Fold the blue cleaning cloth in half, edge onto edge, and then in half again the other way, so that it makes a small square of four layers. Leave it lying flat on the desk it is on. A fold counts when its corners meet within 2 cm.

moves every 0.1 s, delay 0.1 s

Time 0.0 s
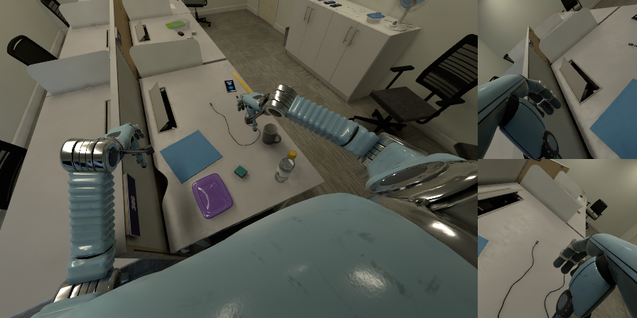C557 R510617376500600500459500591108t516523626i525655627m507655627r489656622l472656603e589578301 L416611331500600500540500409108t516477626i525345627m507345627r489344622l472344603e426606233

hold
Le486494498
L500499500e466484494
Le454475494
Le453470495
Le456466498
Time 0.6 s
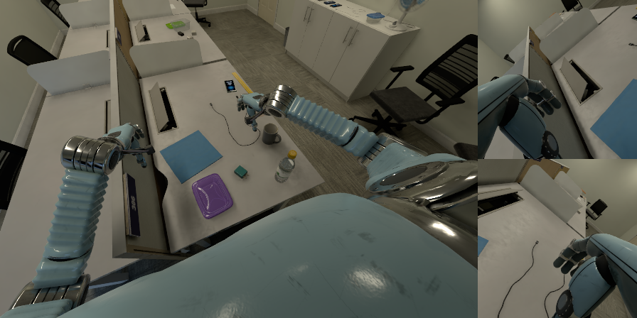C557 R510617377500600500459500591108t516523626i525655627m507655627r489656622l472656603e590578301 L416611331499600500541500409108t516477626i525345627m507345627r489344622l472344603e409596231

Le459463500
Le463460503
Le467458505
Le472457507
L500499500e477457509
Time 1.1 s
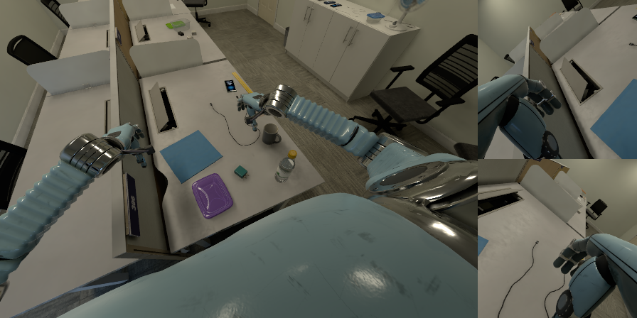C557 R510617377500600500459500591108t516523626i525655627m507655627r489656622l472656603e590578301 L416611331499600500541500409108t516477626i525345627m507345627r489344622l472344603e393579232

Le481457510
Le484457511
L500499500e488458513
L500499500500500500500e492460514
Le495461515
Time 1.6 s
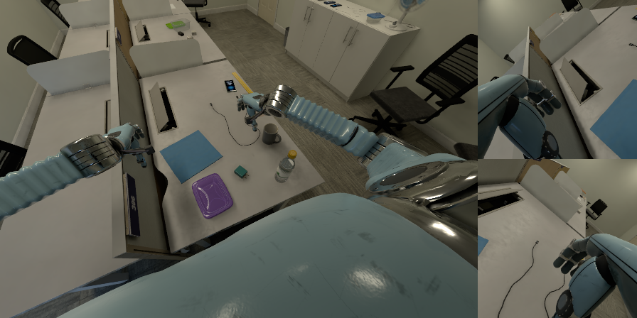C557 R510617377500600500459500591108t516523626i525655627m507655627r489656622l472656603e589578301 L416612331500600500541500409108t516477626i525345627m507345627r489344622l472344603e382552239

L500499500e497462515
Le499464514
Le503463517
Le505466517
Re500500500 Le507467517
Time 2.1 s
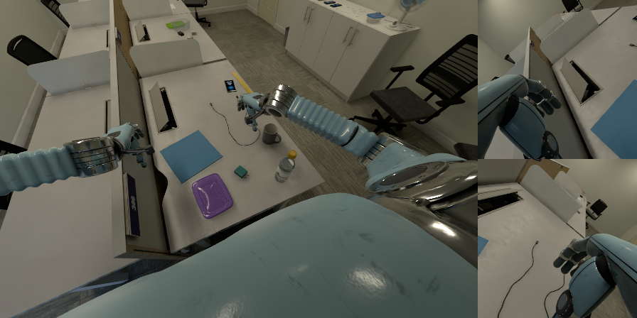C557 R510617377500600500459500591108t516523626i525655627m507655627r489656622l472656603e589578301 L416612331500600500541500409108t516477626i525345627m507345627r489344622l472344603e383533248

Re501500500 Le510466519
Le512467519
L500499500
Le503493504
hold
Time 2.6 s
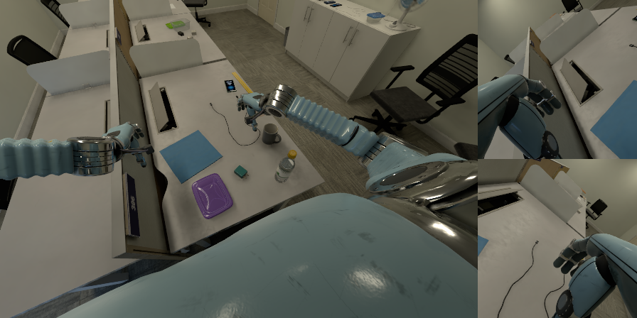C557 R510617377500600500459500591108t516523626i525655627m507655627r489656622l472656603e589578301 L416611331500600500541500409108t516477626i525345627m507345627r489344622l472344603e387520255

hold
hold
Le502495503
Le505489506
Le510484512
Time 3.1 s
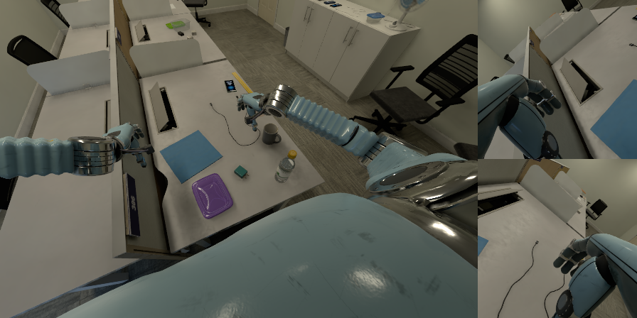C557 R510617377500600500459500591108t516523626i525655627m507655627r489656622l472656603e590578301 L416611331500600500541500409108t516477626i525345627m507345627r489344622l472344603e388518256

Le512481513
Le513482513
L500500499500500500500
hold
hold
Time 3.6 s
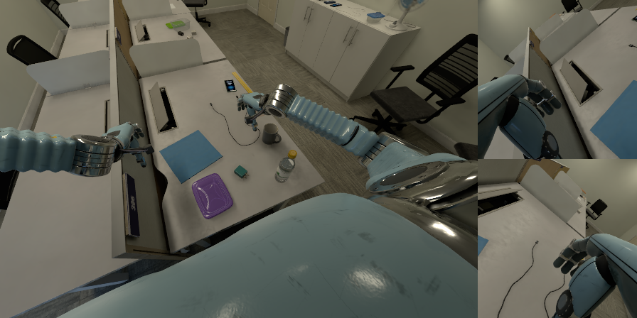C557 R510617377500600500459500591108t516523626i525655627m507655627r489656622l472656603e590578301 L416611331500600500540500409108t516477626i525345627m507345627r489344622l472344603e392511261

hold
Re506483507
Re511468514
R500499500e510464516
Re507466515
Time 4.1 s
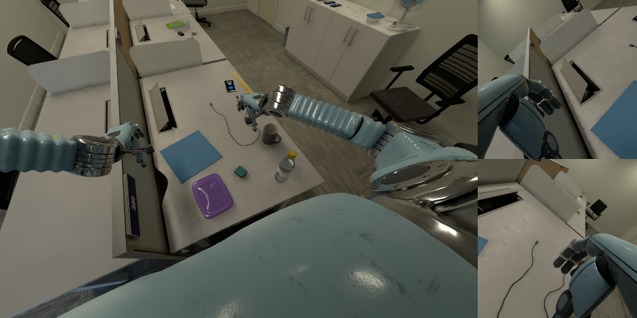C557 R510617377500600500459500591108t516523626i525655627m507655627r489656622l472656603e593568306 L416611331500600500540500409108t516477626i525345627m507345627r489344622l472344603e392512261

Re505466514
Re503468513
Re500469513
Re498471512
Re496473511
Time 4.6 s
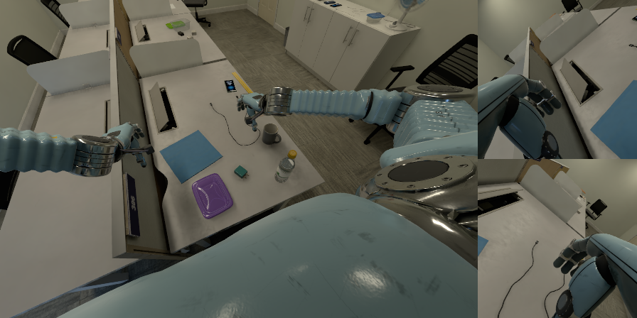C557 R510617377500600500459500591108t516523626i525655627m507655627r489656622l472656603e593551313 L416611331500600500540500409108t516477626i525345627m507345627r489344622l472344603e392512261

Re497479508
R501499499
hold
hold
hold
hold
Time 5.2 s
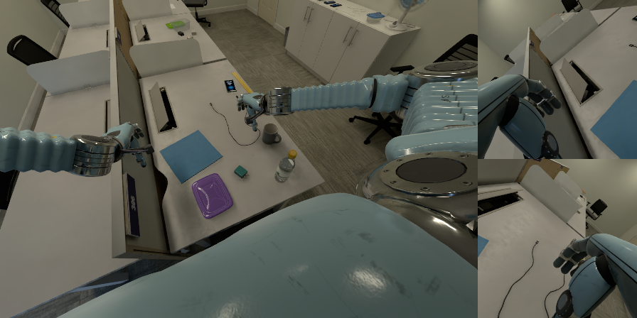C557 R510616376500600500459500591108t516523626i525655627m507655627r489656622l472656603e593545315 L416611331500600500540500409108t516477626i525345627m507345627r489344622l472344603e392511261

R500499500
Re501501501 L500499500e501499499
Re502503501 Le500501497
Re502505501 L500499499e499503495
R499498500e502505501 Le500503494
Re502506501 Le500504494
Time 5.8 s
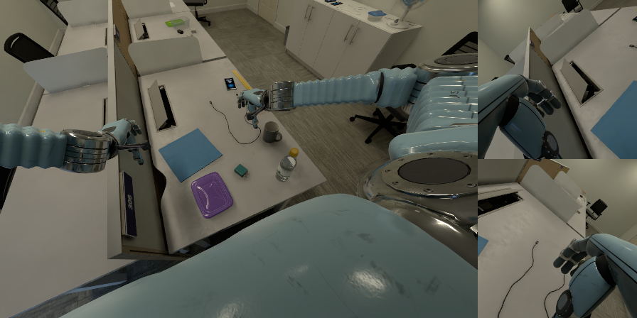C557 R510610376500600500459500591108t516523626i525655627m507655627r489656622l472656603e594541315 L416604330500600500540500409108t516477626i525345627m507345627r489344622l472344603e392506258

Re503507500 Le500504493
R500499500e503507500 Le500504494
Re502506500 Le500505494
R500500500e502505500 L500500500e500504495
Re501505500 Le500504497
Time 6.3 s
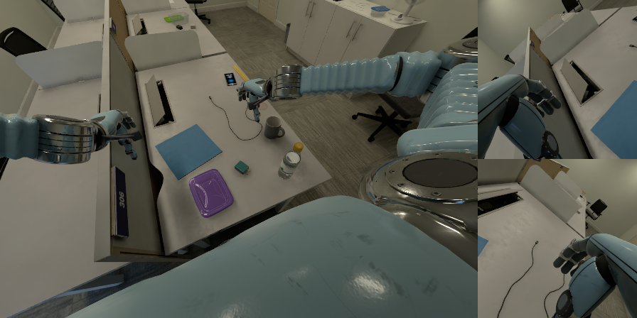C557 R511601374500600500459500591108t516523626i525655627m507655627r489656622l472656603e596535313 L417595329500600500540500409108t516477626i525345627m507345627r489344622l472344603e393499253

L500501500
Re500500500 Le500501500
hold
hold
hold
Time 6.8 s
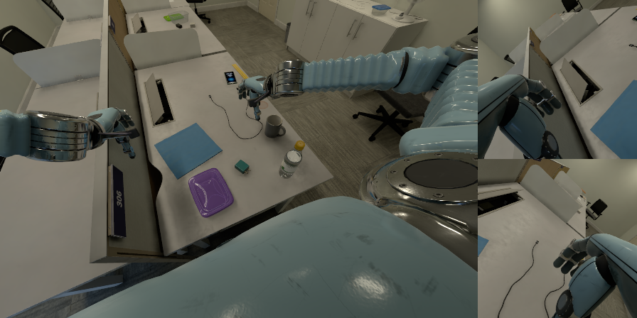C557 R511599374500600500459500591108t516523626i525655627m507655627r489656622l472656603e596534313 L417594329500600500540500409108t516477626i525345627m507345627r489344622l472344603e393498252

R496500499t500502500i500498500m500498500r500498500l500499501 L503500502t500498500i500502500m500502500r500502500l500501501
R490500498500499500500t500508502i500488500m500488500r500488500l501492503 L506501504500499500500t500492502i500512500m500512500r500512500l500509503e501506506
R484501497500498500500t500510502i500488500l500491503 L508504507500498500500t500490502i500512500m500512500r500512500e501512510
R479502496500497500500t500511500i500488500m500488500r500488500l500489501 L510507509500497500500t500489500i500512500m500512500r500512500l500512501e503513515
R477503496500497500500t500512500i500488500m500488500r500488500l500489499 L511510509500497500500t500488500i500512500m500512500r500512500l500511499e507510519
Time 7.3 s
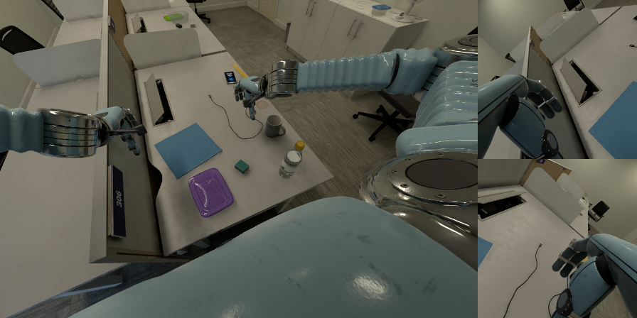C557 R506599373500600500457500590096t516531628i525644627m506644627r489645622l473647607e594536315 L420595331500600500542500409096t516469628i525356627m506356627r489356622l472354607e393500255

R477504496500497500500t500510499i500488500m500488500r500488500l500489499 L510512508500497500500t500490499i500512500m500512500r500512500l500511499
R477505496500496500500i500488500m500488500r500488500l500489500 L508513507500497500500t500492499i500512500m500512500r500512500l500511499
R477507496500497500500t500506499i500488500m500488500r500488500l500488500 L507515506500497500500t500494499i500512500m500512500r500512500l500512500
R477508496500497500500t500508500i500488500m500488500r500488500l500488500 L506516506501497500500t500492500i500512500m500512500r500512500l500512500
R478509497500497500500t500512500i500495500m500495500r500495500l500495500 L506516505500497500500t500489500i500505500m500505500r500505500l500505500
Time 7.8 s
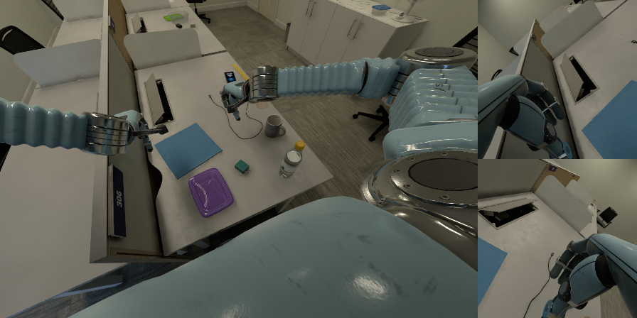C557 R492603371500600500452501587062t516544628i525622627m506623627r489623622l473625606e584544321 L425603336500600500548500412062t516456628i525378627m506377627r489377622l473375606e398509267

R479511498500497501500t500512500i500495500m500495500r500495500l500496500 L505516505500497500500t500489500i500505500m500505500r500505500l500504500e508512514
R479512498500497501500t500512499 L504517504500497500500t500488499e509512514
R480513498501497500500t500503500i500495500m500497500 L504517504500497500500t500499500m500502500
R481514498501496500500t500504500i500499500 L503517504501497500500t500493500i500507499m500504499
R482516499500497500500t500505500i500497500m500497500 L503517503501497500500t500498500i500502500m500501500
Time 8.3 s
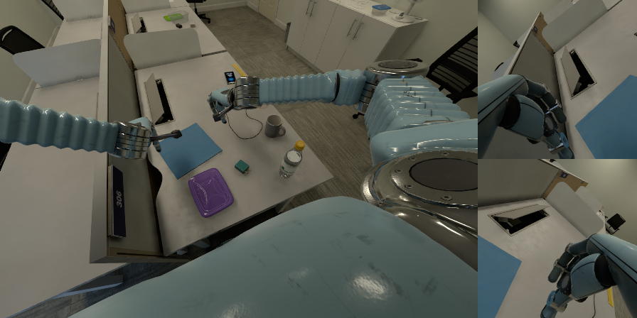C557 R481610370500600500446500584043t516558628i525616627m506618627r489619622l473621606e575551325 L427613338500600500554500416044t516443628i525384627m506382627r489382622l473379606e402516274

R483517500500497500500t500511499i499494499m500496499 L503517503500497500500t500491500i500504500m500502500
R484517500500497501500t500501500i500499500m500499500 L503517503500497500500t500499500i500496501m500499501
R485518500500497501500t500497500i500503500m500502500 L503517503500497500500i500497500
R486519500501497500500e487510502 L502517502500497500500m500499500e508514508
R487520500501497500500 L501518502500497500500e508513508
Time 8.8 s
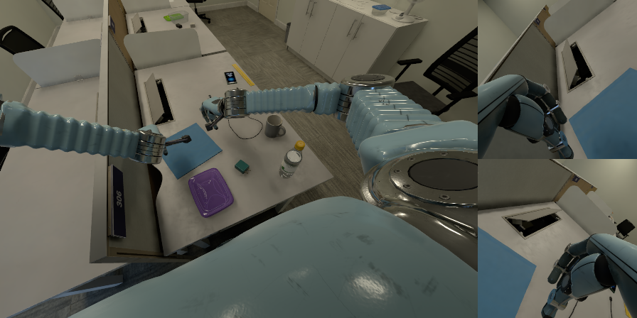C557 R472620370500600500441500581039t516561627i525616627m506617627r489619622l473621606e568558326 L428622340500600500559500419040t516439628i525383627m506383628r489382622l473379606e406525278

R488520501500497501500 L501517502500497500500e506515506
R489521502500497500500 L502517502500497500500e505516505
R490520501500497500500 L502516502501497500500e507514506
R492517501 L501515502501497500500
R495513501500498500500 L501511501
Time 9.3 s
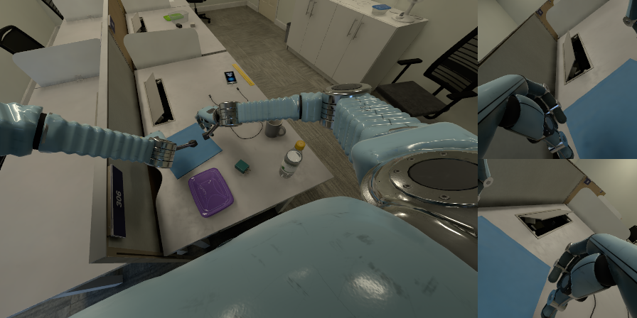C557 R466631371500600499437501578040t516561627i525617627m506618627r489619622l473621606e561563326 L429631341500600500563500422040t516439628i525383627m506382627r489382622l473379606e409532281

R496509500 L501507501500499500500
R498504500
hold
hold
hold
R496504504 L496504504
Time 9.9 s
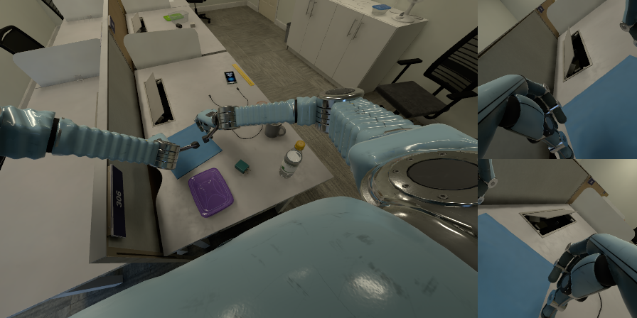C557 R465633371500600499436501577040t516561627i525617627m506618627r489619622l473621606e560565326 L429633342500600500564500423040t516439628i525383627m506382627r489382622l473379606e410534282

R492509510 L492510510
R487516515 L487516515
R484521519 L484521519
R483525520501500501500 L484525520e509520503
R484527519 L484528518
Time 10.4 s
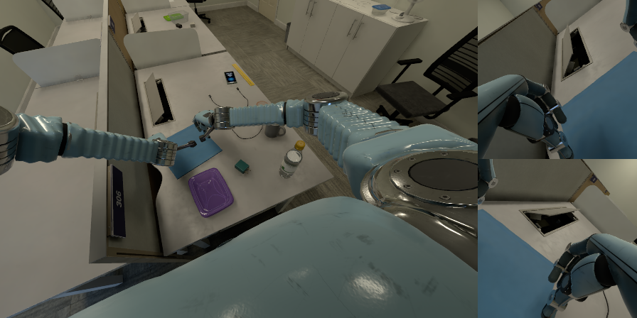C557 R459641379500600499436501577040t516561627i525617627m506618627r489619622l473621606e548569325 L423641349500600500564500423040t516439628i525383627m506382627r489382622l473379606e412542282

R487529515 L488529515
R490528511 L491528511
R495522506 L494521506
R499515502 L498515502
R500510500 L500509500
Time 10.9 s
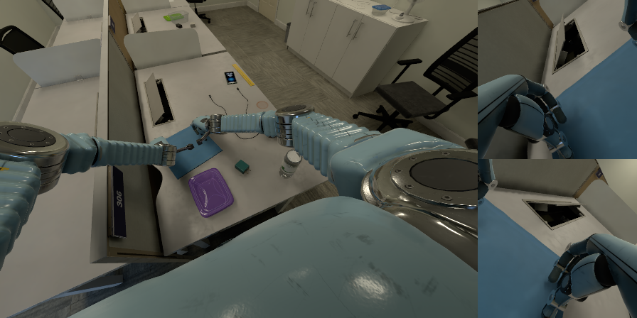C557 R454656385500600500436500577040t516561627i525617627m506618627r489619622l473621606e535575322 L418656355500600500564499423040t516439628i525383627m506382627r489382622l473379606e417555282

R499506500 L500506499
Le503500502
L500502500t500500499
R501503500i500501501
hold
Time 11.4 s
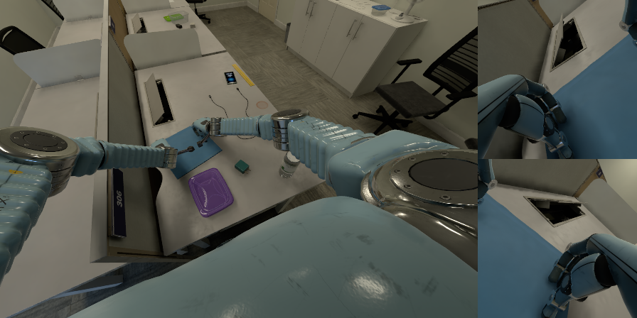C557 R453657385499600500436500577040t516560627i525617627m506617627r489619622l473621606e534576321 L417657356500600500564500423040t516440627i525383627m506383627r489382622l473379606e417555283

Rm500500501
Rt500502499i501498500m500498500r500498500l500498500 Lt500498499i500502500m500502500r500502500l500503500
Rt500505499i500495500m500495500r500495500l500495500 Lt500495499i500505500m500505500r500505500l500505500
Lt500495499l500505500
Rt500505499i500495500m500495500r500495500l500495500 Lt500495502i500505500m500505500r500505500l500505500
Rt500505502i500495500m500495500r500495500l500495500 Lt500495500i500505500m500505500r500505500l500505500
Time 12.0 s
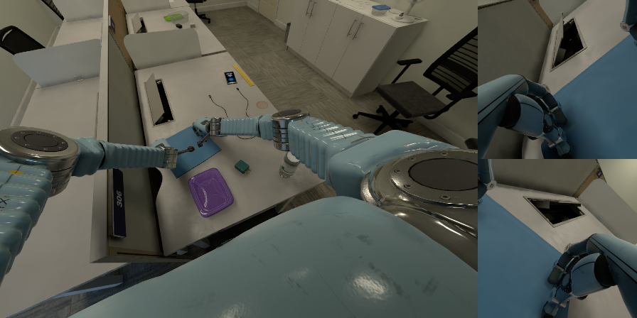C557 R453657385499600500436499577031t516566627i525613627m506613627r489614622l473617606e534576321 L418657356500600500564500423029t516433626i525387627m506387627r489386622l473384606e418555283

Rt500505500i500495500m500495500r500495500l500495500 Lt500495499i500505500m500505500r500505500l500505500
Rt500506499i500495500m500495500r500495500l500495500 Lt500496498i500505500m500505500r500505500l500505500
Ri500495500m500495500r500495500l500495500 Li500505500m500505500r500505500l500505500
Ri500495500m500495500r500495500l500495500 Li500505500m500505500r500505500l500505500
Ri500495500m500495500r500495500l500495500 Li500505500m500505500r500505500l500505500
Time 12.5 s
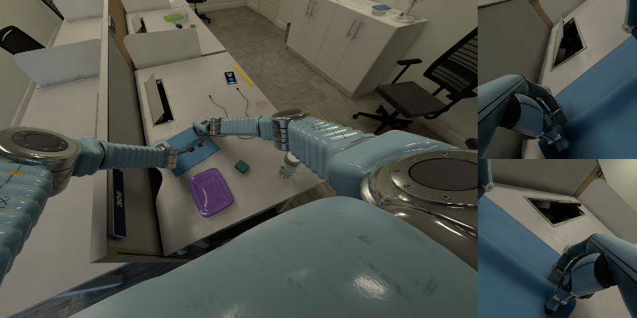C557 R453657385499600500436499577017t516573626i525606627m506606627r489607622l472610606e534576321 L418658356500600500564500423016t517426626i525394627m506394627r489393622l473391606e418556283

Ri500495500m500496500r500495500l500495500 Li500505500m500505500r500505500l500505500
Ri500495501m500496501r500495500l500495500 Lt499504501i500505500m500505500r500505500l500505500
Rt500501500i500495501m500496501r500495500l500495500 Lt499507501i500505500m500504500r500505500l500505500
Rt500504500i500495500m500496500r500495500l500495500 Li500504501m500504501r500505500l500505500
Rt500505500i500495500m500495500r500495500l500495500 Li500504501m500504501r500505500l500504500
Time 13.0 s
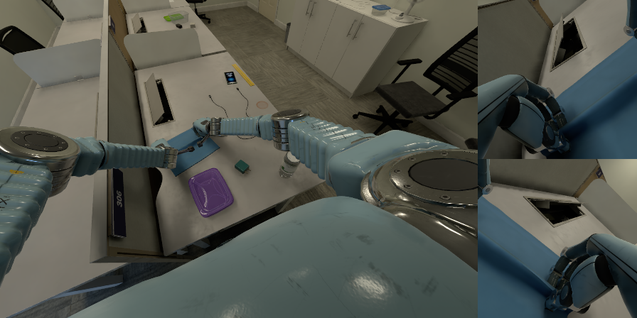C557 R453657385499600500436499577006t516575626i525598627m506599627r489598622l472601606e534576321 L418657356500600500564500423010t516428627i525402627m506402627r489402622l473400606e418555283

Ri500495500m500495500r500495500l500495500 Li500505500m500504500r500505500l500504500
Rt500495501i500497500m500495500r500495500l500495500 Li500505500m500505500r500505500l500504500
Rt500494501i499500500m500495500r500496500l500496500 Li500505500m500505500r500504500l500504500
Rm500494500 Lt501496500i500501500m500499500
Rt500511497i499496499m500499499 Lt501485496i499504498m500501499
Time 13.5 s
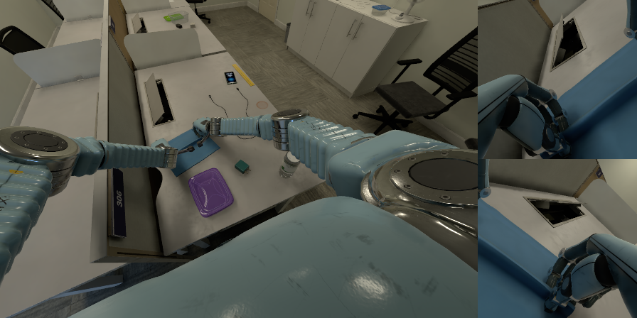C557 R453657385499600500436499577005t516572628i525595628m507593628r489591622l472594606e534576321 L418657356500600500564500423005t516431627i525409627m506409627r489409622l473406606e417555283

Rt501520494i499491497m500498498 Lt502478493i498508497m500503498
Rt502526490i498487495m499496497 Lt502477491i497511496m500506498
Rt502524490i497487495m499493497 Lt502479491
R501500500t502523490 L500498500
R501495500i497487496 L500494500
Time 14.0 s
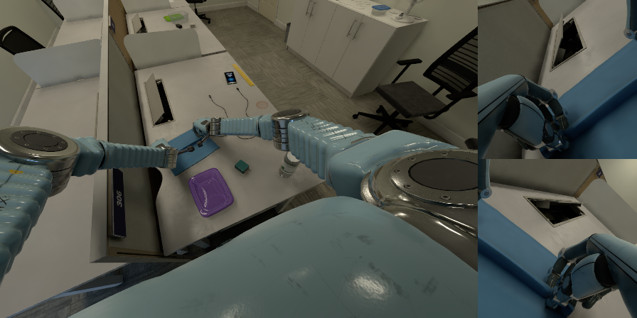C557 R453657385499600500436500577000t516578627i525594626m506595627r489591622l472593606e534576321 L418657356500600500564500423000t516424627i525408627m507407627r489410622l473407606e417555283

R501490500501500500500 L500489500
R501485500502500501500 L500485499502500501500
R501481500502500502500e514494505 L500481499503500503500
R502478500503501503500e517495504 L501478501504501504500
R504475501505502504500e519498501 L502475504504502504500
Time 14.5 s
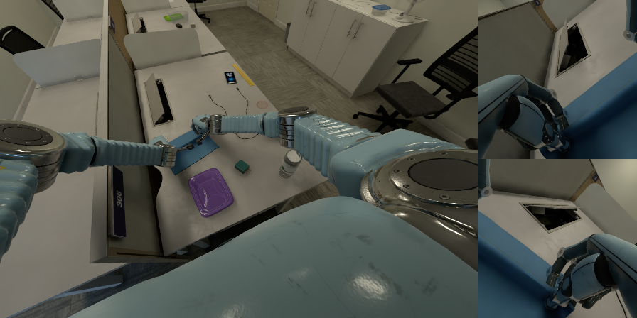C557 R453649385498600503436496577000t516578627i526593627m506595627r489591622l472593606e541574323 L418649356497600503564504423000t516423627i525408627m507406627r489410622l473407606e415549283

R506473502505503504500 L503473506505503504500
R509473504505504504500 L504473509505505504500e498484502
R512474506505506504500 L505473514505506504500e500484503
R515476509505508504500 L507476520505508503500e501488503
R518478511505510503500 L509478525505510503500e503490503
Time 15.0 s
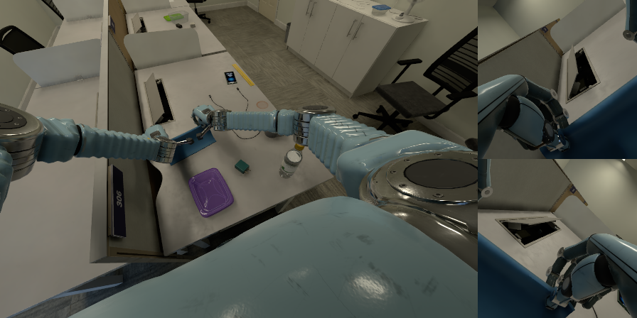C557 R458635388491599513444484581000t516579627i526593627m506595627r489590622l472593606e551574322 L420635362490599513556516419000t516423627i525408627m507406627r489410622l473407606e414541284

R520482513505512502500 L510481530505513503500e505493504
R522485515504514502500 L511484534504514502500
R523490515503515502500 L512488536504515501500
R522492515503515501500 L513491537504515501500
R518495513503513500500 L512495532503513501500
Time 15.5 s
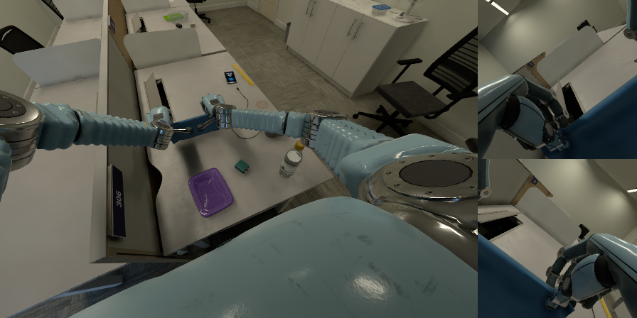C557 R469626396491597523467475591000t515579626i526593627m506595627r489590622l472593606e555577320 L426626380491597523533525409000t516423626i525408627m507407627r489410622l473407606e418541286

R515497511502510500500 L510496527502511500500
R511499508501508500500 L507498520502508500500e511508504
R507500504501505500500 L504499513501505500500e509506503
R504500502501503500500 L502499506501503500500
hold
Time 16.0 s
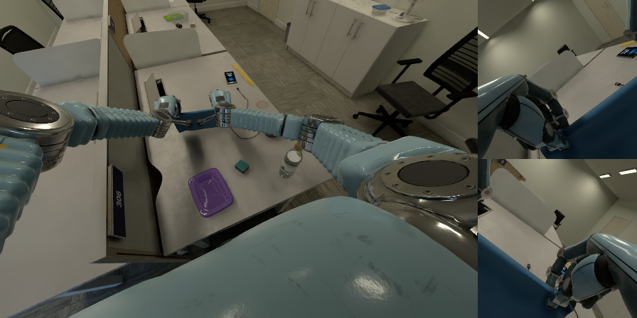C557 R476625401494596527481472594000t515579626i526593627m506596627r489590622l472593606e553579319 L430625392495596526519527405000t516423626i526408627m507407627r489410622l473407606e422545288

hold
L500500500
hold
hold
R500499500
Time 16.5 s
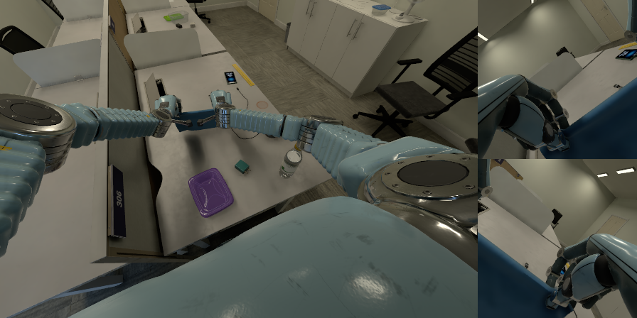C557 R476625401494596527482472594000t515579626i526593627m506596627r489590622l472593606e553579319 L430625392495596527518528406000t516423626i526408627m507407627r489410622l473407606e422545288

hold
R500501499 L500502499
R501507497 L500507498
R501513495 L500513496
R501516492 L501516492
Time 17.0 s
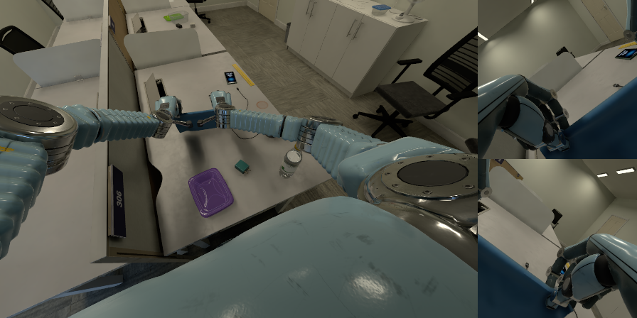C557 R476628400494596527482472594000t515579626i526593627m506596627r489590622l472593606e553580318 L431627392495596527518527406000t516423626i526408627m507407627r489410622l473407606e423548287

R502516487e504507495 L502516486
R504513478 L504513478
R506510472 L505509472e486496494
R507508467499500499500 L506508466499500500500e485492493
R507508463497500499500 L507509463498500500500e484492491
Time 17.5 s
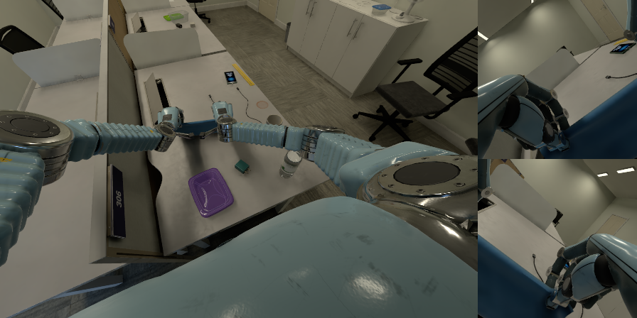C557 R478634390494596527482472594000t515579626i526593627m506596627r489590622l472593606e558585313 L433634381495596527518528406000t516423626i526408627m507407627r489410622l473407606e417548284

R507509462496500499500 L507510463496500499500e485494492
R507511463495500499500 L506512463494500499500e487494493
R507514465493500499500 L506514464493501499500e490495494
R507516468492500498500 L506515467492501498500e493496496
R506517471492500498500 L505517471491500498500
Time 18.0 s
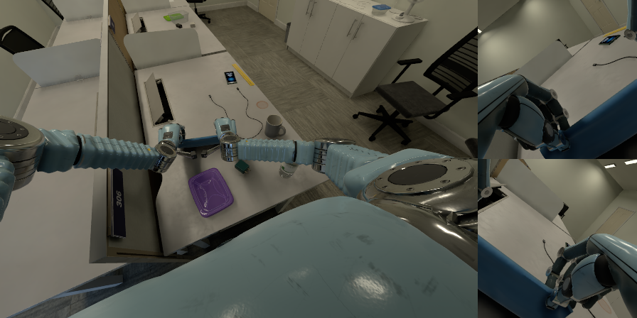C557 R482641370496598519482481596000t515579626i526593627m506596627r489590622l472593606e564589307 L437641361496598519519520404000t516423626i526408627m507407627r489410622l473407606e410546281

R505519475491500498500 L505519475490500499500
R504519480491500498500 L504520479491500499500
R503518484492500498500 L503519483492500498500
R503517487494500499500 L502517487494500499500e503503501
R502514491495500499500 L501513491495500499500
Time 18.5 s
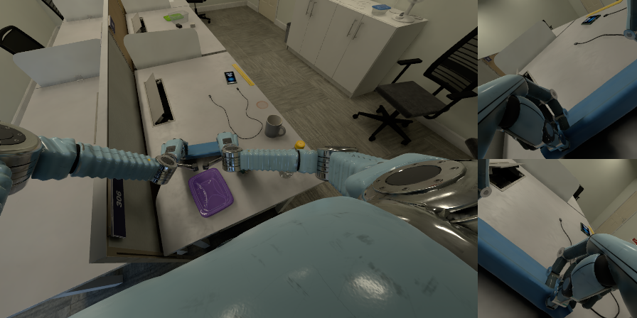C557 R484651357499600504481496598000t515579626i526593627m506595627r489590622l472593606e566592304 L439651348499600504519504402000t516423626i525408627m507407627r489410622l473407606e410548280

R502509494 L501509494
R501505497 L500506497498501500500
R500503498499499500500 L500503498
L500500499500500500500
R501499500500500500500
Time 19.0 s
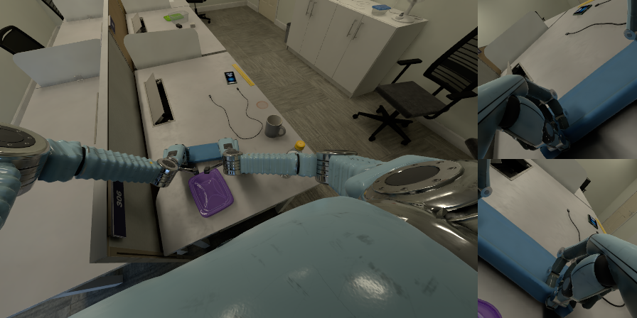C557 R485655355500600500481500598000t515579626i526593627m506595627r489590622l472593606e566592303 L439655346500600500519500402000t516423626i525408627m507407627r489410622l473407606e411550280

R500499500
hold
Rt503520492i496489497m500493499r500501500l500501500 Lt502482492i497510496m499505498r500499500l499499501
R501499498t502507498i498501500m500504501r500511502l499511502 L500500498t501494498i499498499m499494500r499489502l498489502
R501499497t501486502i501520502m500516502r500521502l499520502 L500499497t500510502i502479501m500481501r500479502l498480504
R501499497t501475501i500526501m500521501r500526501l499526501 L500498497t500524501i501474501m500475501r500474501l501475501
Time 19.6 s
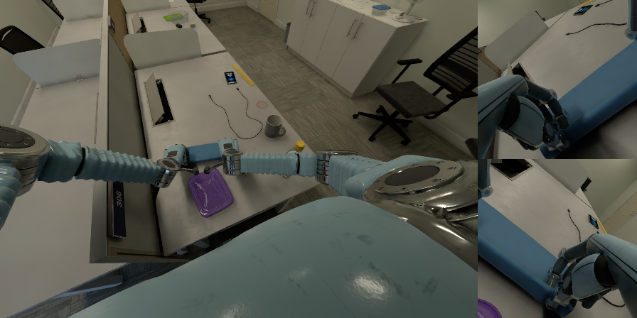C557 R485655354500600500481500598001t515579626i525596627m506598627r489597624l471599608e566593303 L440655345500600500519500402002t516422626i525405627m507403627r489403624l471401608e410549280

R501499497t501473501i499526500m500525499r500525498l501523498 L501498497t500525501i500473501m500479501r500475498l501481499
R500498496t500485500i499516499m500516499l502515498e501498502 L502499497t500516500i498484499m500485499l502486498
R500498496i500507499l502508498 L501499497t500505501i498493499l500490497
R501499497m500502500 L501499496t500500498m500496499l500494498
R501499497 L501499496
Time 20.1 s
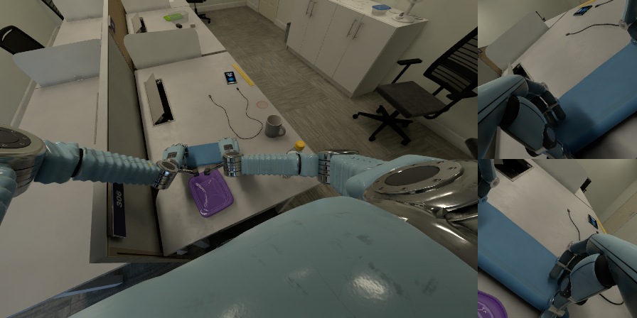C557 R485654353500600500481500598056t516553628i525626628m506625627r489626622l473628606e567592303 L440654344500600500519500402057t516448629i525375628m507375627r488374622l473373607e410549279

R501498497i500499500 L501499497
R500498497 L500498497
R500499497 L500498497
R501498497500499500500 L501496497
R501496498500496500500 L500489498e499489502
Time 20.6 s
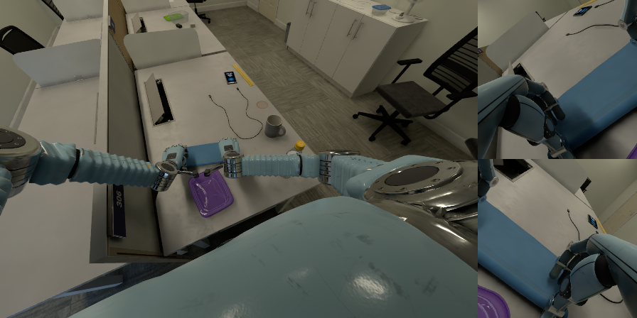C557 R485653351500600500481500598056t516552628i525625628m506625627r489626622l473628606e568592302 L440653342500600500519500402056t516447628i524375627m507375627r488374622l472371606e409548279

R500493499500492500500 L500479499500501500500e496479502
R499490500500488500500 L500468499500503500500e492470499
R500487500500485500500 L499460497500503500500e490464496
R500485501500483500500 L498456494500503500500e489461493
R500485501500482500500 L497457492499503500500e490460491
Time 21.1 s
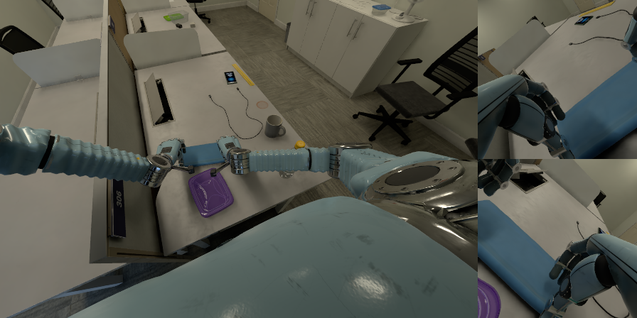C557 R485649351500600500461500592056t516552628i525625628m506625627r489626622l473628606e575584307 L440638341500600501516501401056t516447628i524375627m507375627r488374622l472371606e404532277

R499485501499482500500 L496457491499503500500e489460487
R499485501499482500500e508484507 L495457488499504500500e486462481
R499485502500483501500e512473512 L494457485499504500500e482468474
R499485502500483501500e509466517 L493458483500503500500e483469471
R498485503500482500500 L492460481500503500500
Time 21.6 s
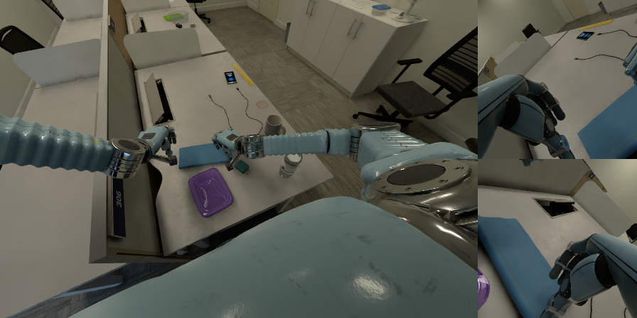C557 R485640352500600501432500574056t516552628i525625628m506625627r489626622l473628606e582569313 L437614335500600500509500400056t516447628i524375627m507375627r488374622l472371606e396512266

R498486503499482500500 L492463478499503500500e484473464
R497485504499483500500 L492466477499503500500e484478461
R496486505500483500500 L492471479499503500500e489480465
R495488506500482500500 L493480484499502500500
R494489507499482501500 L496487490
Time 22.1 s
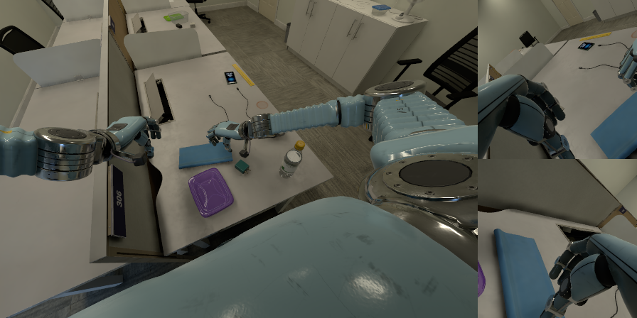C557 R483633354501600500411500546056t516552628i525625628m506625627r489626622l473628606e581551322 L433596323500600500504500400056t516447628i524375627m507375627r488374622l472371606e390501248

R492491508499483501500 L498494495
R491493510500484500500
R490496511500484499500e447458521
R490499510500484499500e447471515
R490504506500483499500
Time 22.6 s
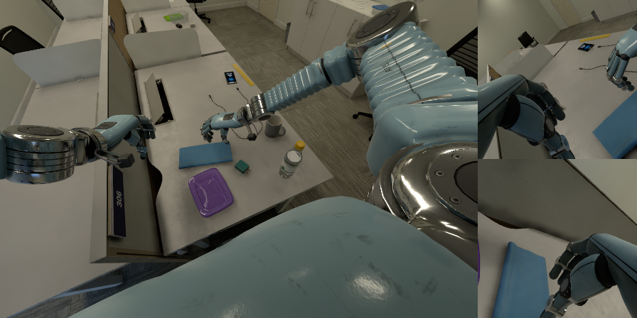C557 R478630358499600500401499515056t516552628i525625628m506625627r489626622l473628606e558529333 L432593321500600500504500400056t516447628i524375627m507375627r488374622l472371606e389499245

R488505504501483499500
R489508501500483499500e470509503
R491507499500485499500e479514502
R494506498500490499500e487512501
R496504498500494500500e493508500
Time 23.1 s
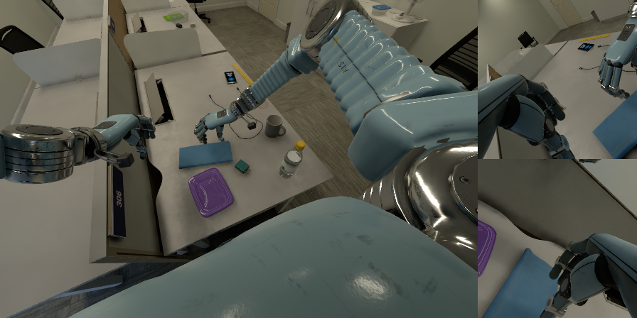C557 R473633359500600500401500485056t516552628i525625628m506625627r489626622l473628606e543532335 L432593321500600500504500400056t516447628i524375627m507375627r488374622l472371606e389499245

R498502498500497500500e497505500
hold
hold
hold
R495504499
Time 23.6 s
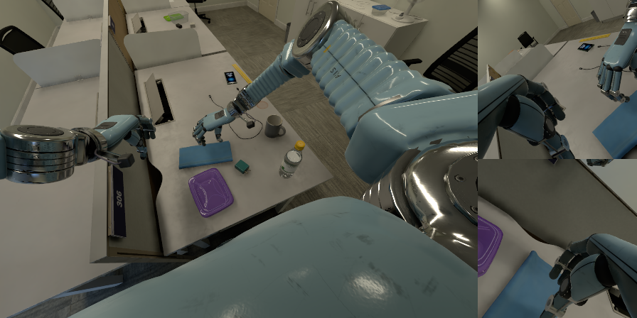C557 R472634359500600500402500481056t516552628i525625628m506625627r489626622l473628606e542534335 L432593322500600500504500400056t516447628i524375627m507375627r488374622l472371606e389500246

R490510499e496515500
R484516498
R480521498
R479525497
R481527497
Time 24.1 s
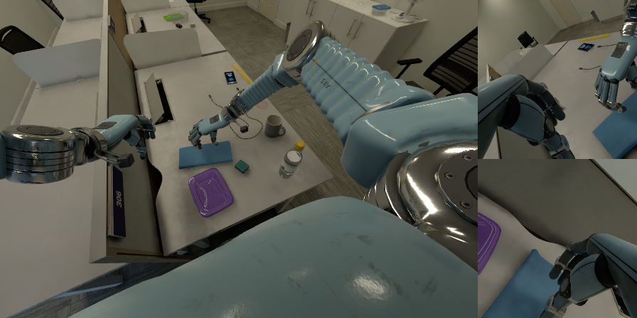C557 R464642358501600500402500481056t516552628i525625628m506625627r489626622l473628606e534545333 L432593321500600500504500400056t516447628i524375627m507375627r488374622l472371606e389499245

R485527498
R489526499
R494521499
R498514499
R500508500
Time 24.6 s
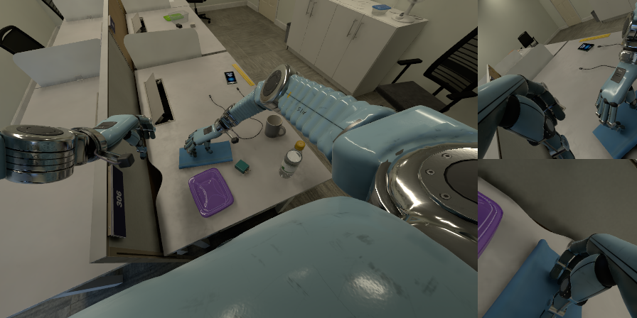C557 R458655357501600499402500481056t516552628i525625628m506625627r489626622l473628606e527558329 L432593321500600500504500400056t516447628i524375627m507375627r488374622l472371606e389499245

R500506500
Rt500501500
R501504500500501500500i500501500
Rt500501499
hold
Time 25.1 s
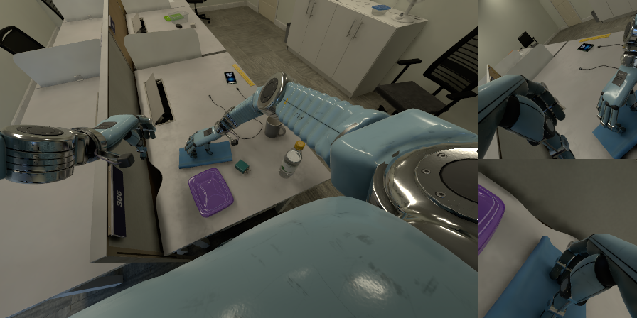C557 R457656358500600500402500482056t516552628i525625627m506625627r489626622l473628606e527559329 L432593322500600500504500400056t516447628i524375627m507375627r488374622l472371606e389499246

Rt500505499i500495500m500495500r500495500l500495500
Rt500505499
Rt500505499i500495500m500495500r500495500l500495500
Rt500505499i500495500m500495500r500495500l500495500
Rt500505499i500495500m500495500r500495500l500495500
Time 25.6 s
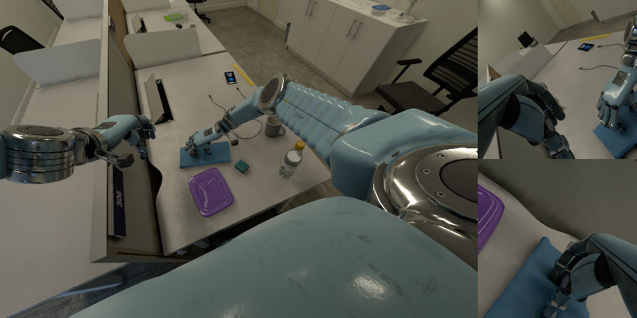C557 R457656358500600500402500482043t516561627i525620627m506620627r489621622l473623606e527559329 L432593322500600500504500400056t516447628i524375627m507375627r488374622l472371606e389499246

Rt500505499i500495500m500495500r500495500l500495500
Rt500505500i500495501m500495501r500495500l500495500
Rt500505501i500495501m500495501r500495500l500495500
Rt500505500i500495501m500495501r500495500l500495500
Rt500505499i500495500m500495500r500495500l500495500
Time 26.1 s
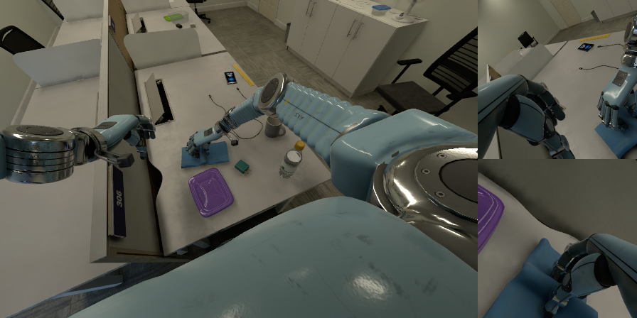C557 R457656358500600500402500482027t516569627i525613627m506613627r489613622l473614606e527559329 L432593322500600500504500400056t516447628i524375627m507375627r488374622l472371606e389499246

Rt500504499i500495500m500495500r500495500l500495500
Ri500495500m500495500r500495500l500495500
Ri500495500m500495500r500495500l500495500
Ri500495500m500495500r500495500l500495500
Ri500495500m500495500r500495500l500495500
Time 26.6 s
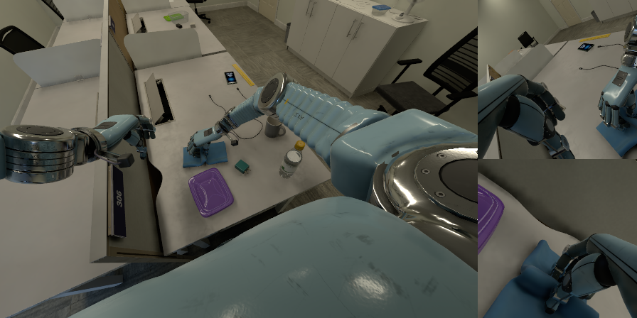C557 R457657358500600500402500482016t516573626i525606627m507606627r489605622l473607606e527559329 L432593322500600500504500400056t516447628i524375627m507375627r488374622l472371606e389499246

Rt500497501i500495500m500495500r500495500l500495500
Rt500496501i500495501r500495500l500495500
Ri500495500m500495500r500495500l500495500
Ri500495500m500495500r500495500l500495500
Ri500494500m500495500r500495500l500495500
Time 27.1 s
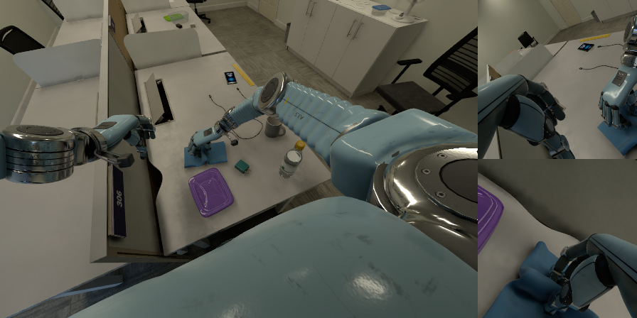C557 R457656358500600500402500482013t516571628i525600627m507600627r489597622l472599606e527559329 L432593322500600500504500400056t516447628i524375627m507375627r488374622l472371606e389499246

Rt500499500i499494500m500495500r500495500l500495500
Ri499493500m500495500r500495500
Ri499495500m500495500
Ri500499500m500494500
Ri500500499m500494500
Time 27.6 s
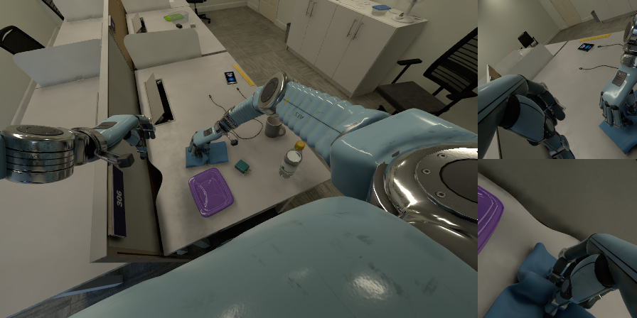C557 R457656358500600500402500482010t516568628i525594628m507596628r489591622l472593606e527559329 L432593322500600500504500400056t516447628i524375627m507375627r488374622l472371606e389499246

Rt501510499i499494498m499497499
Rt502518495i497489496m499495497
Rt502524492i497486495m499493496
R501503500t503526489i496484495m499489497
R501499499
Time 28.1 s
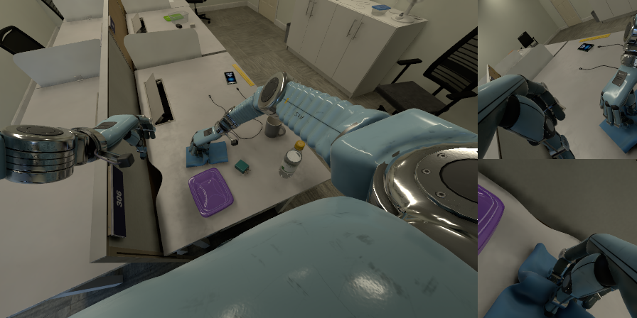C557 R457656358500600500402500482005t515572626i525593627m507594627r489590622l472593606e527559329 L432593322500600500504500400056t516447628i524375627m507375627r488374622l472371606e389499246

R501494499i496485495
R501487500500500503500
R500481500499500506500i498483494m500488496
R499476500498500508500
R497472499498500511500
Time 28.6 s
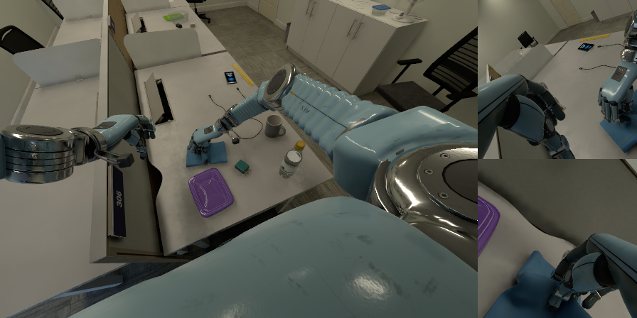C557 R457650357494600499402494482002t514576624i520594628m506594628r489590622l472593606e533554331 L432593321500600500504500400056t516447628i524375627m507375627r488374622l472371606e389499245

R492470498498500513500
R488469498497500514500
R484471497497500514500e504500500
R481474496497500514500
R478477495497499512500
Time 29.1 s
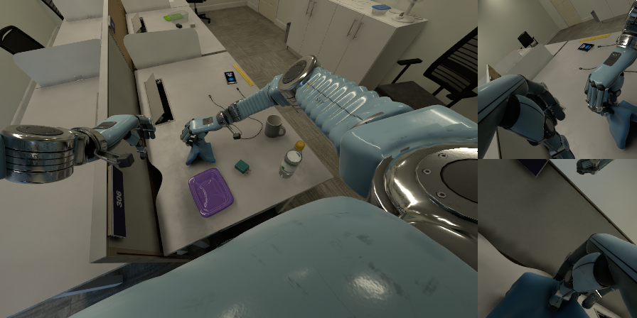C557 R450634356470595495406469483001t514577624i520595628m506595629r489590623l472593606e538554332 L432593321500600500504500400056t516447628i524375627m507375627r488374622l472371606e389499245

R479482495498500510500
R482487496499500508500
R485492497499500506500
R490496498499500504500
R495498499
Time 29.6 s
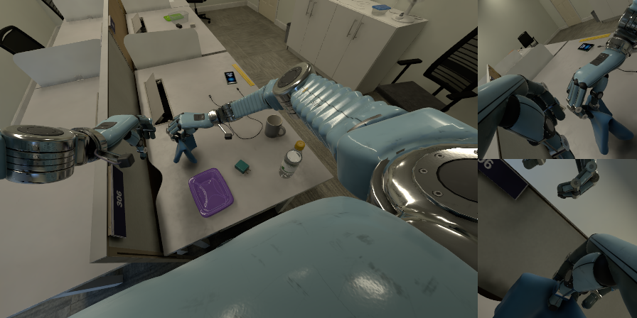C557 R439626354456589492412455483001t514577624i520595629m506595630r489590623l472593606e534557330 L432593321500600500504500400056t516447628i524375627m507375627r488374622l472371606e389499246

R497498499500500502500
hold
hold
hold
hold
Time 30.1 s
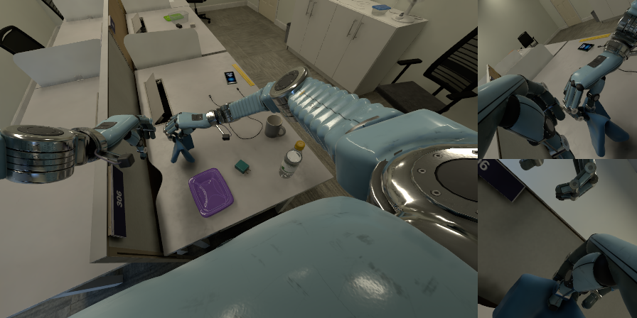C557 R438625354454588491413453483001t514577624i520595629m506595630r489590623l472593606e534558330 L432593322500600500504500400056t516447628i524375627m507375627r488374622l472371606e389499245

hold
hold
R502507500
R505513500
R508517500
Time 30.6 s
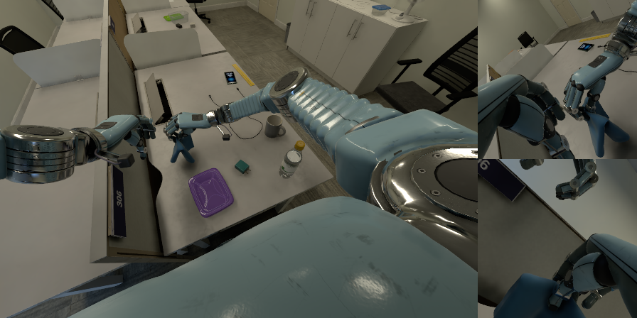C557 R439627354454588491413453483001t514577624i520595629m506595630r489590623l472593606e533560329 L432593322500600500504500400056t516447628i524375627m507375627r488374622l472371606e389500246

R512516502
R519514503
R526510505
R533508506500501499500
R536507507500500498500
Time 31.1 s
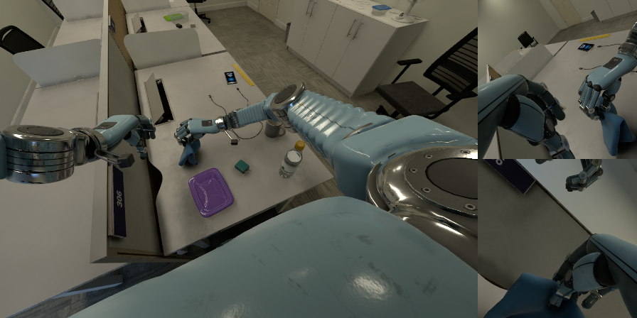C557 R449635356454588492413453483001t514577624i520595629m506595630r489590623l472593606e539565328 L432593321500600500504500400056t516447628i524375627m507375627r488374622l472371606e389500245

R537509506500500497500
R536510506500500496500
R534511506501500494500
R532513506501500493500e509496502
R528515505501500493500
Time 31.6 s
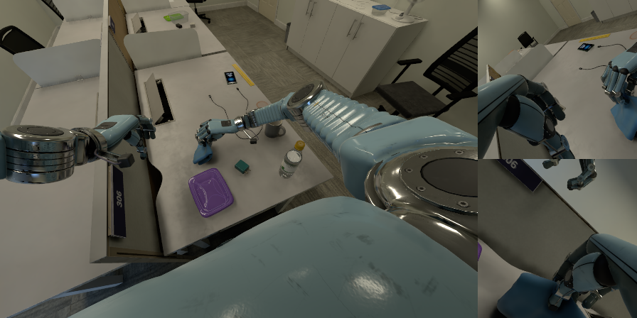C557 R469641359461592493410460483001t514577624i520595629m506595630r489590623l472593606e547563328 L432593321500600500504500400056t516447628i524375627m507375627r488374622l472371606e389500245

R524515505502500493500 L500500500
R521516504501500492500
R517515503501500493500
R512513502501500494500
R509510502501500495500
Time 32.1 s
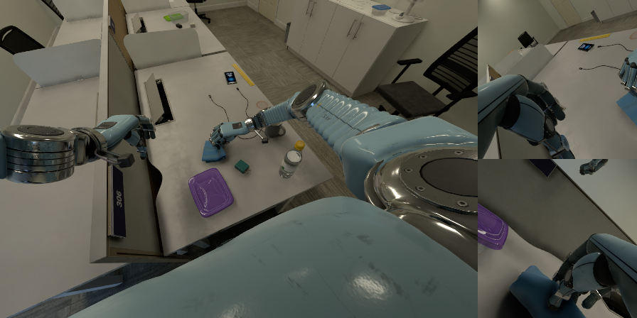C557 R481649362473596495406472482001t514577624i520595629m506595629r489590623l472593606e548565328 L432593322500600500504500400056t516447628i524375627m507375627r488374622l472371606e389500246

R506508501
R504506500501500498500
hold
hold
hold
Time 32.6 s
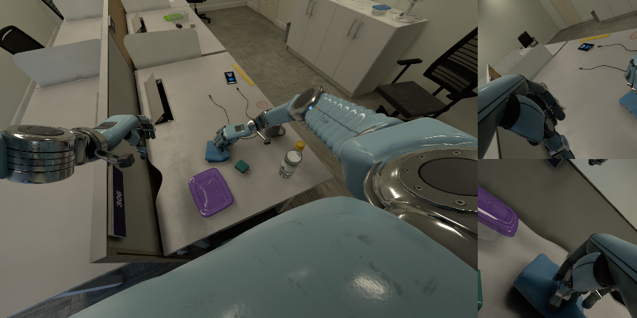C557 R483652362476597496405476482001t515577624i520595629m506595629r489590623l472593606e548566327 L432593322500600500504500400056t516447628i524375627m507375627r488374622l472371606e389500246

R501499501t503515496m500488495
R503499501500500500500t502508500i503488496m500497498r499508502l499507503
R504499500t502491505i505512501m501517501r499523504l498521505
R503499500t502473504i502534501m501535500r500540501l500540502
R503498501t501467501i501541498m499540497l501538497
R503498501t500470498i500531497r501519498l502520496
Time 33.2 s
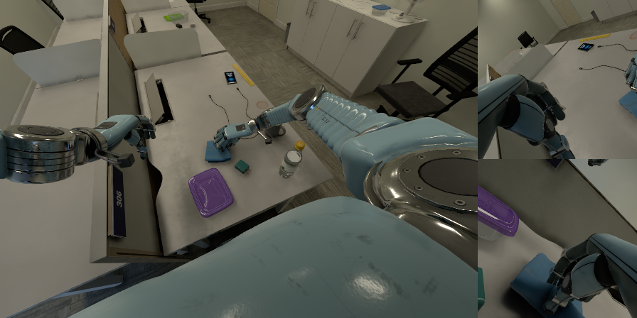C557 R485652363476597496405476482042t517560629i524616631m508620630r488621626l471624611e549565327 L432593322500600500504500400056t516447628i524375627m507375627r488374622l472371606e389500246

R503499500t500486498m499512497r500512497l501510496
R503499500t500496500i500504499
R503499500
R503498500
R503498500m500500501l500501500
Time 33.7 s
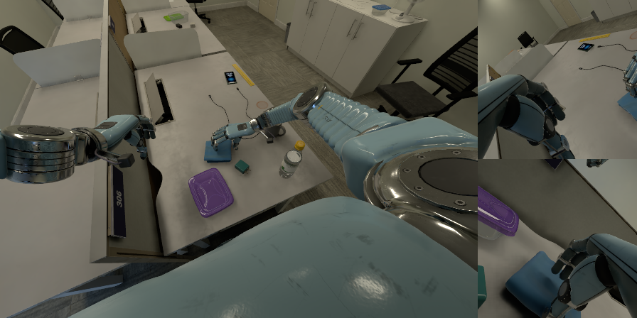C557 R486651363476597496405476482081t517540628i525638627m506638627r489638622l472641606e550565327 L432594322500600500504500400056t516447628i524375627m507375627r488374622l472371606e389500246

R503498500
R503499500
R503499501m500499500
R503499501
R503497500
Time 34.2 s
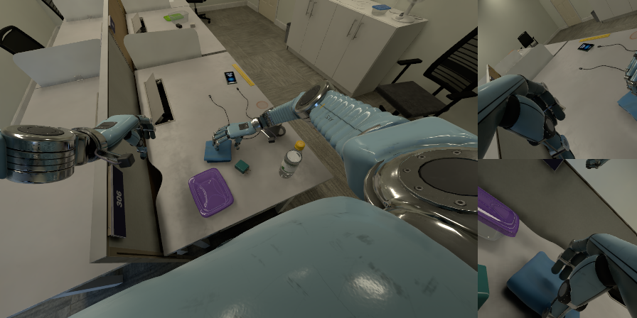C557 R488651363476597496405476482081t517540628i525638627m506638628r489638622l472641606e551564328 L432593322500600500504500400056t516447628i524375627m507375627r488374622l472371606e389500246

R502491500500501499500
R501483500500503497500
R501472500500505495500
R503463500500506494500e523449508
R506459501500507494500e521446504
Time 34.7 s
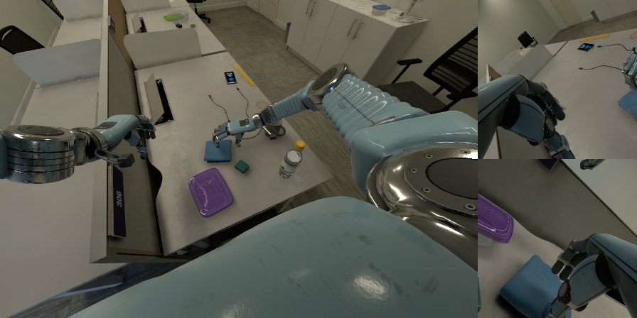C557 R489641363482598497403481487081t517540628i525638627m506638627r489638622l472641606e560547331 L432593322500600499504499400056t516447628i524375627m507375627r488374622l472371606e389500245

R510460501500507494500
R514461501500507493500
R517463502500507493500
R519467503500506494500
R520473503499505495500e516473490
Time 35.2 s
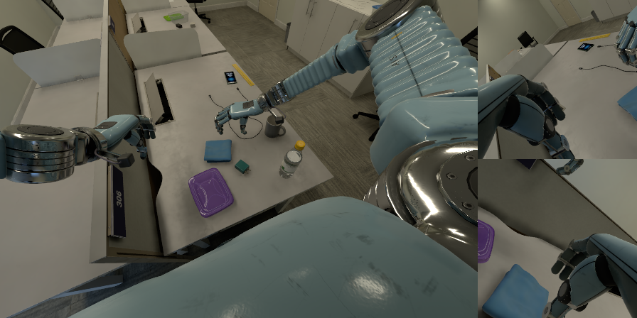C557 R496622365493600500400493501081t517540628i525638627m506638627r489638622l472641606e569526330 L432593322500600499504499400056t516447628i524375627m507375627r488374622l472371606e389499246

R516480503499504496500e514483491
R512488502500503497500e511490493
R506495501e505494496
R501497501e501498499
hold
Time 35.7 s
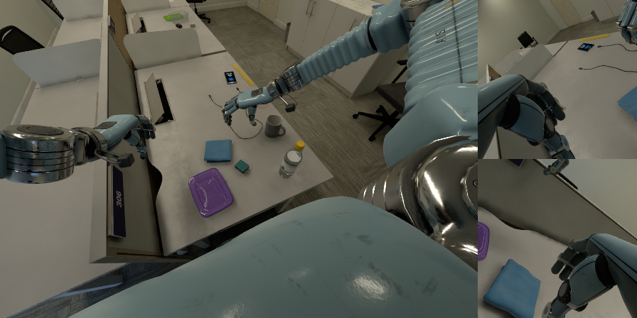C557 R504613366500600500400500508081t517540628i525638627m506638627r489638622l472641606e576517325 L432593322500600500504500400056t516447628i524375627m507375627r488374622l472371606e389499246

hold
hold
hold
hold
hold
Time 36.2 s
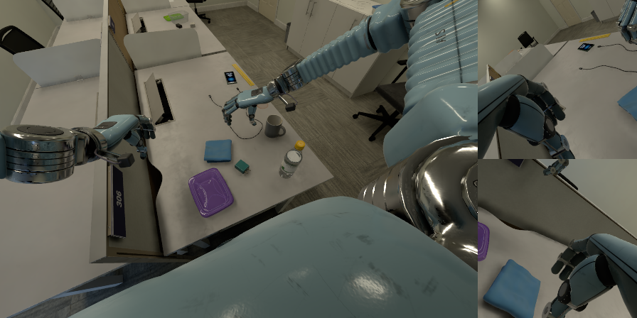C557 R504613366500600500400500507081t517540628i525638627m506638627r489638622l472641606e576517325 L432593322500600500504500400056t516447628i524375627m507375627r488374622l472371606e389499245

hold
hold
hold
hold
hold
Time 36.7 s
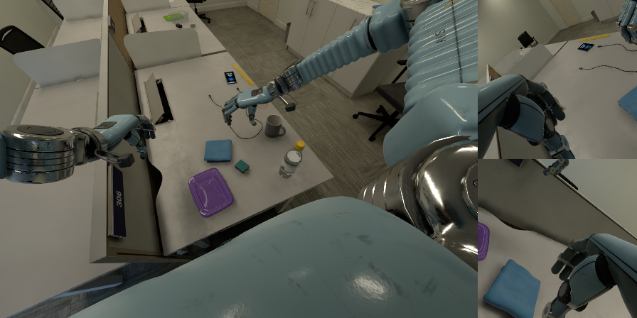C557 R504613366500600500400500507081t517540628i525638627m506638627r489638622l472641606e576517325 L432593322500600500504500400056t516447628i524375627m507375627r488374622l472371606e389499245

done
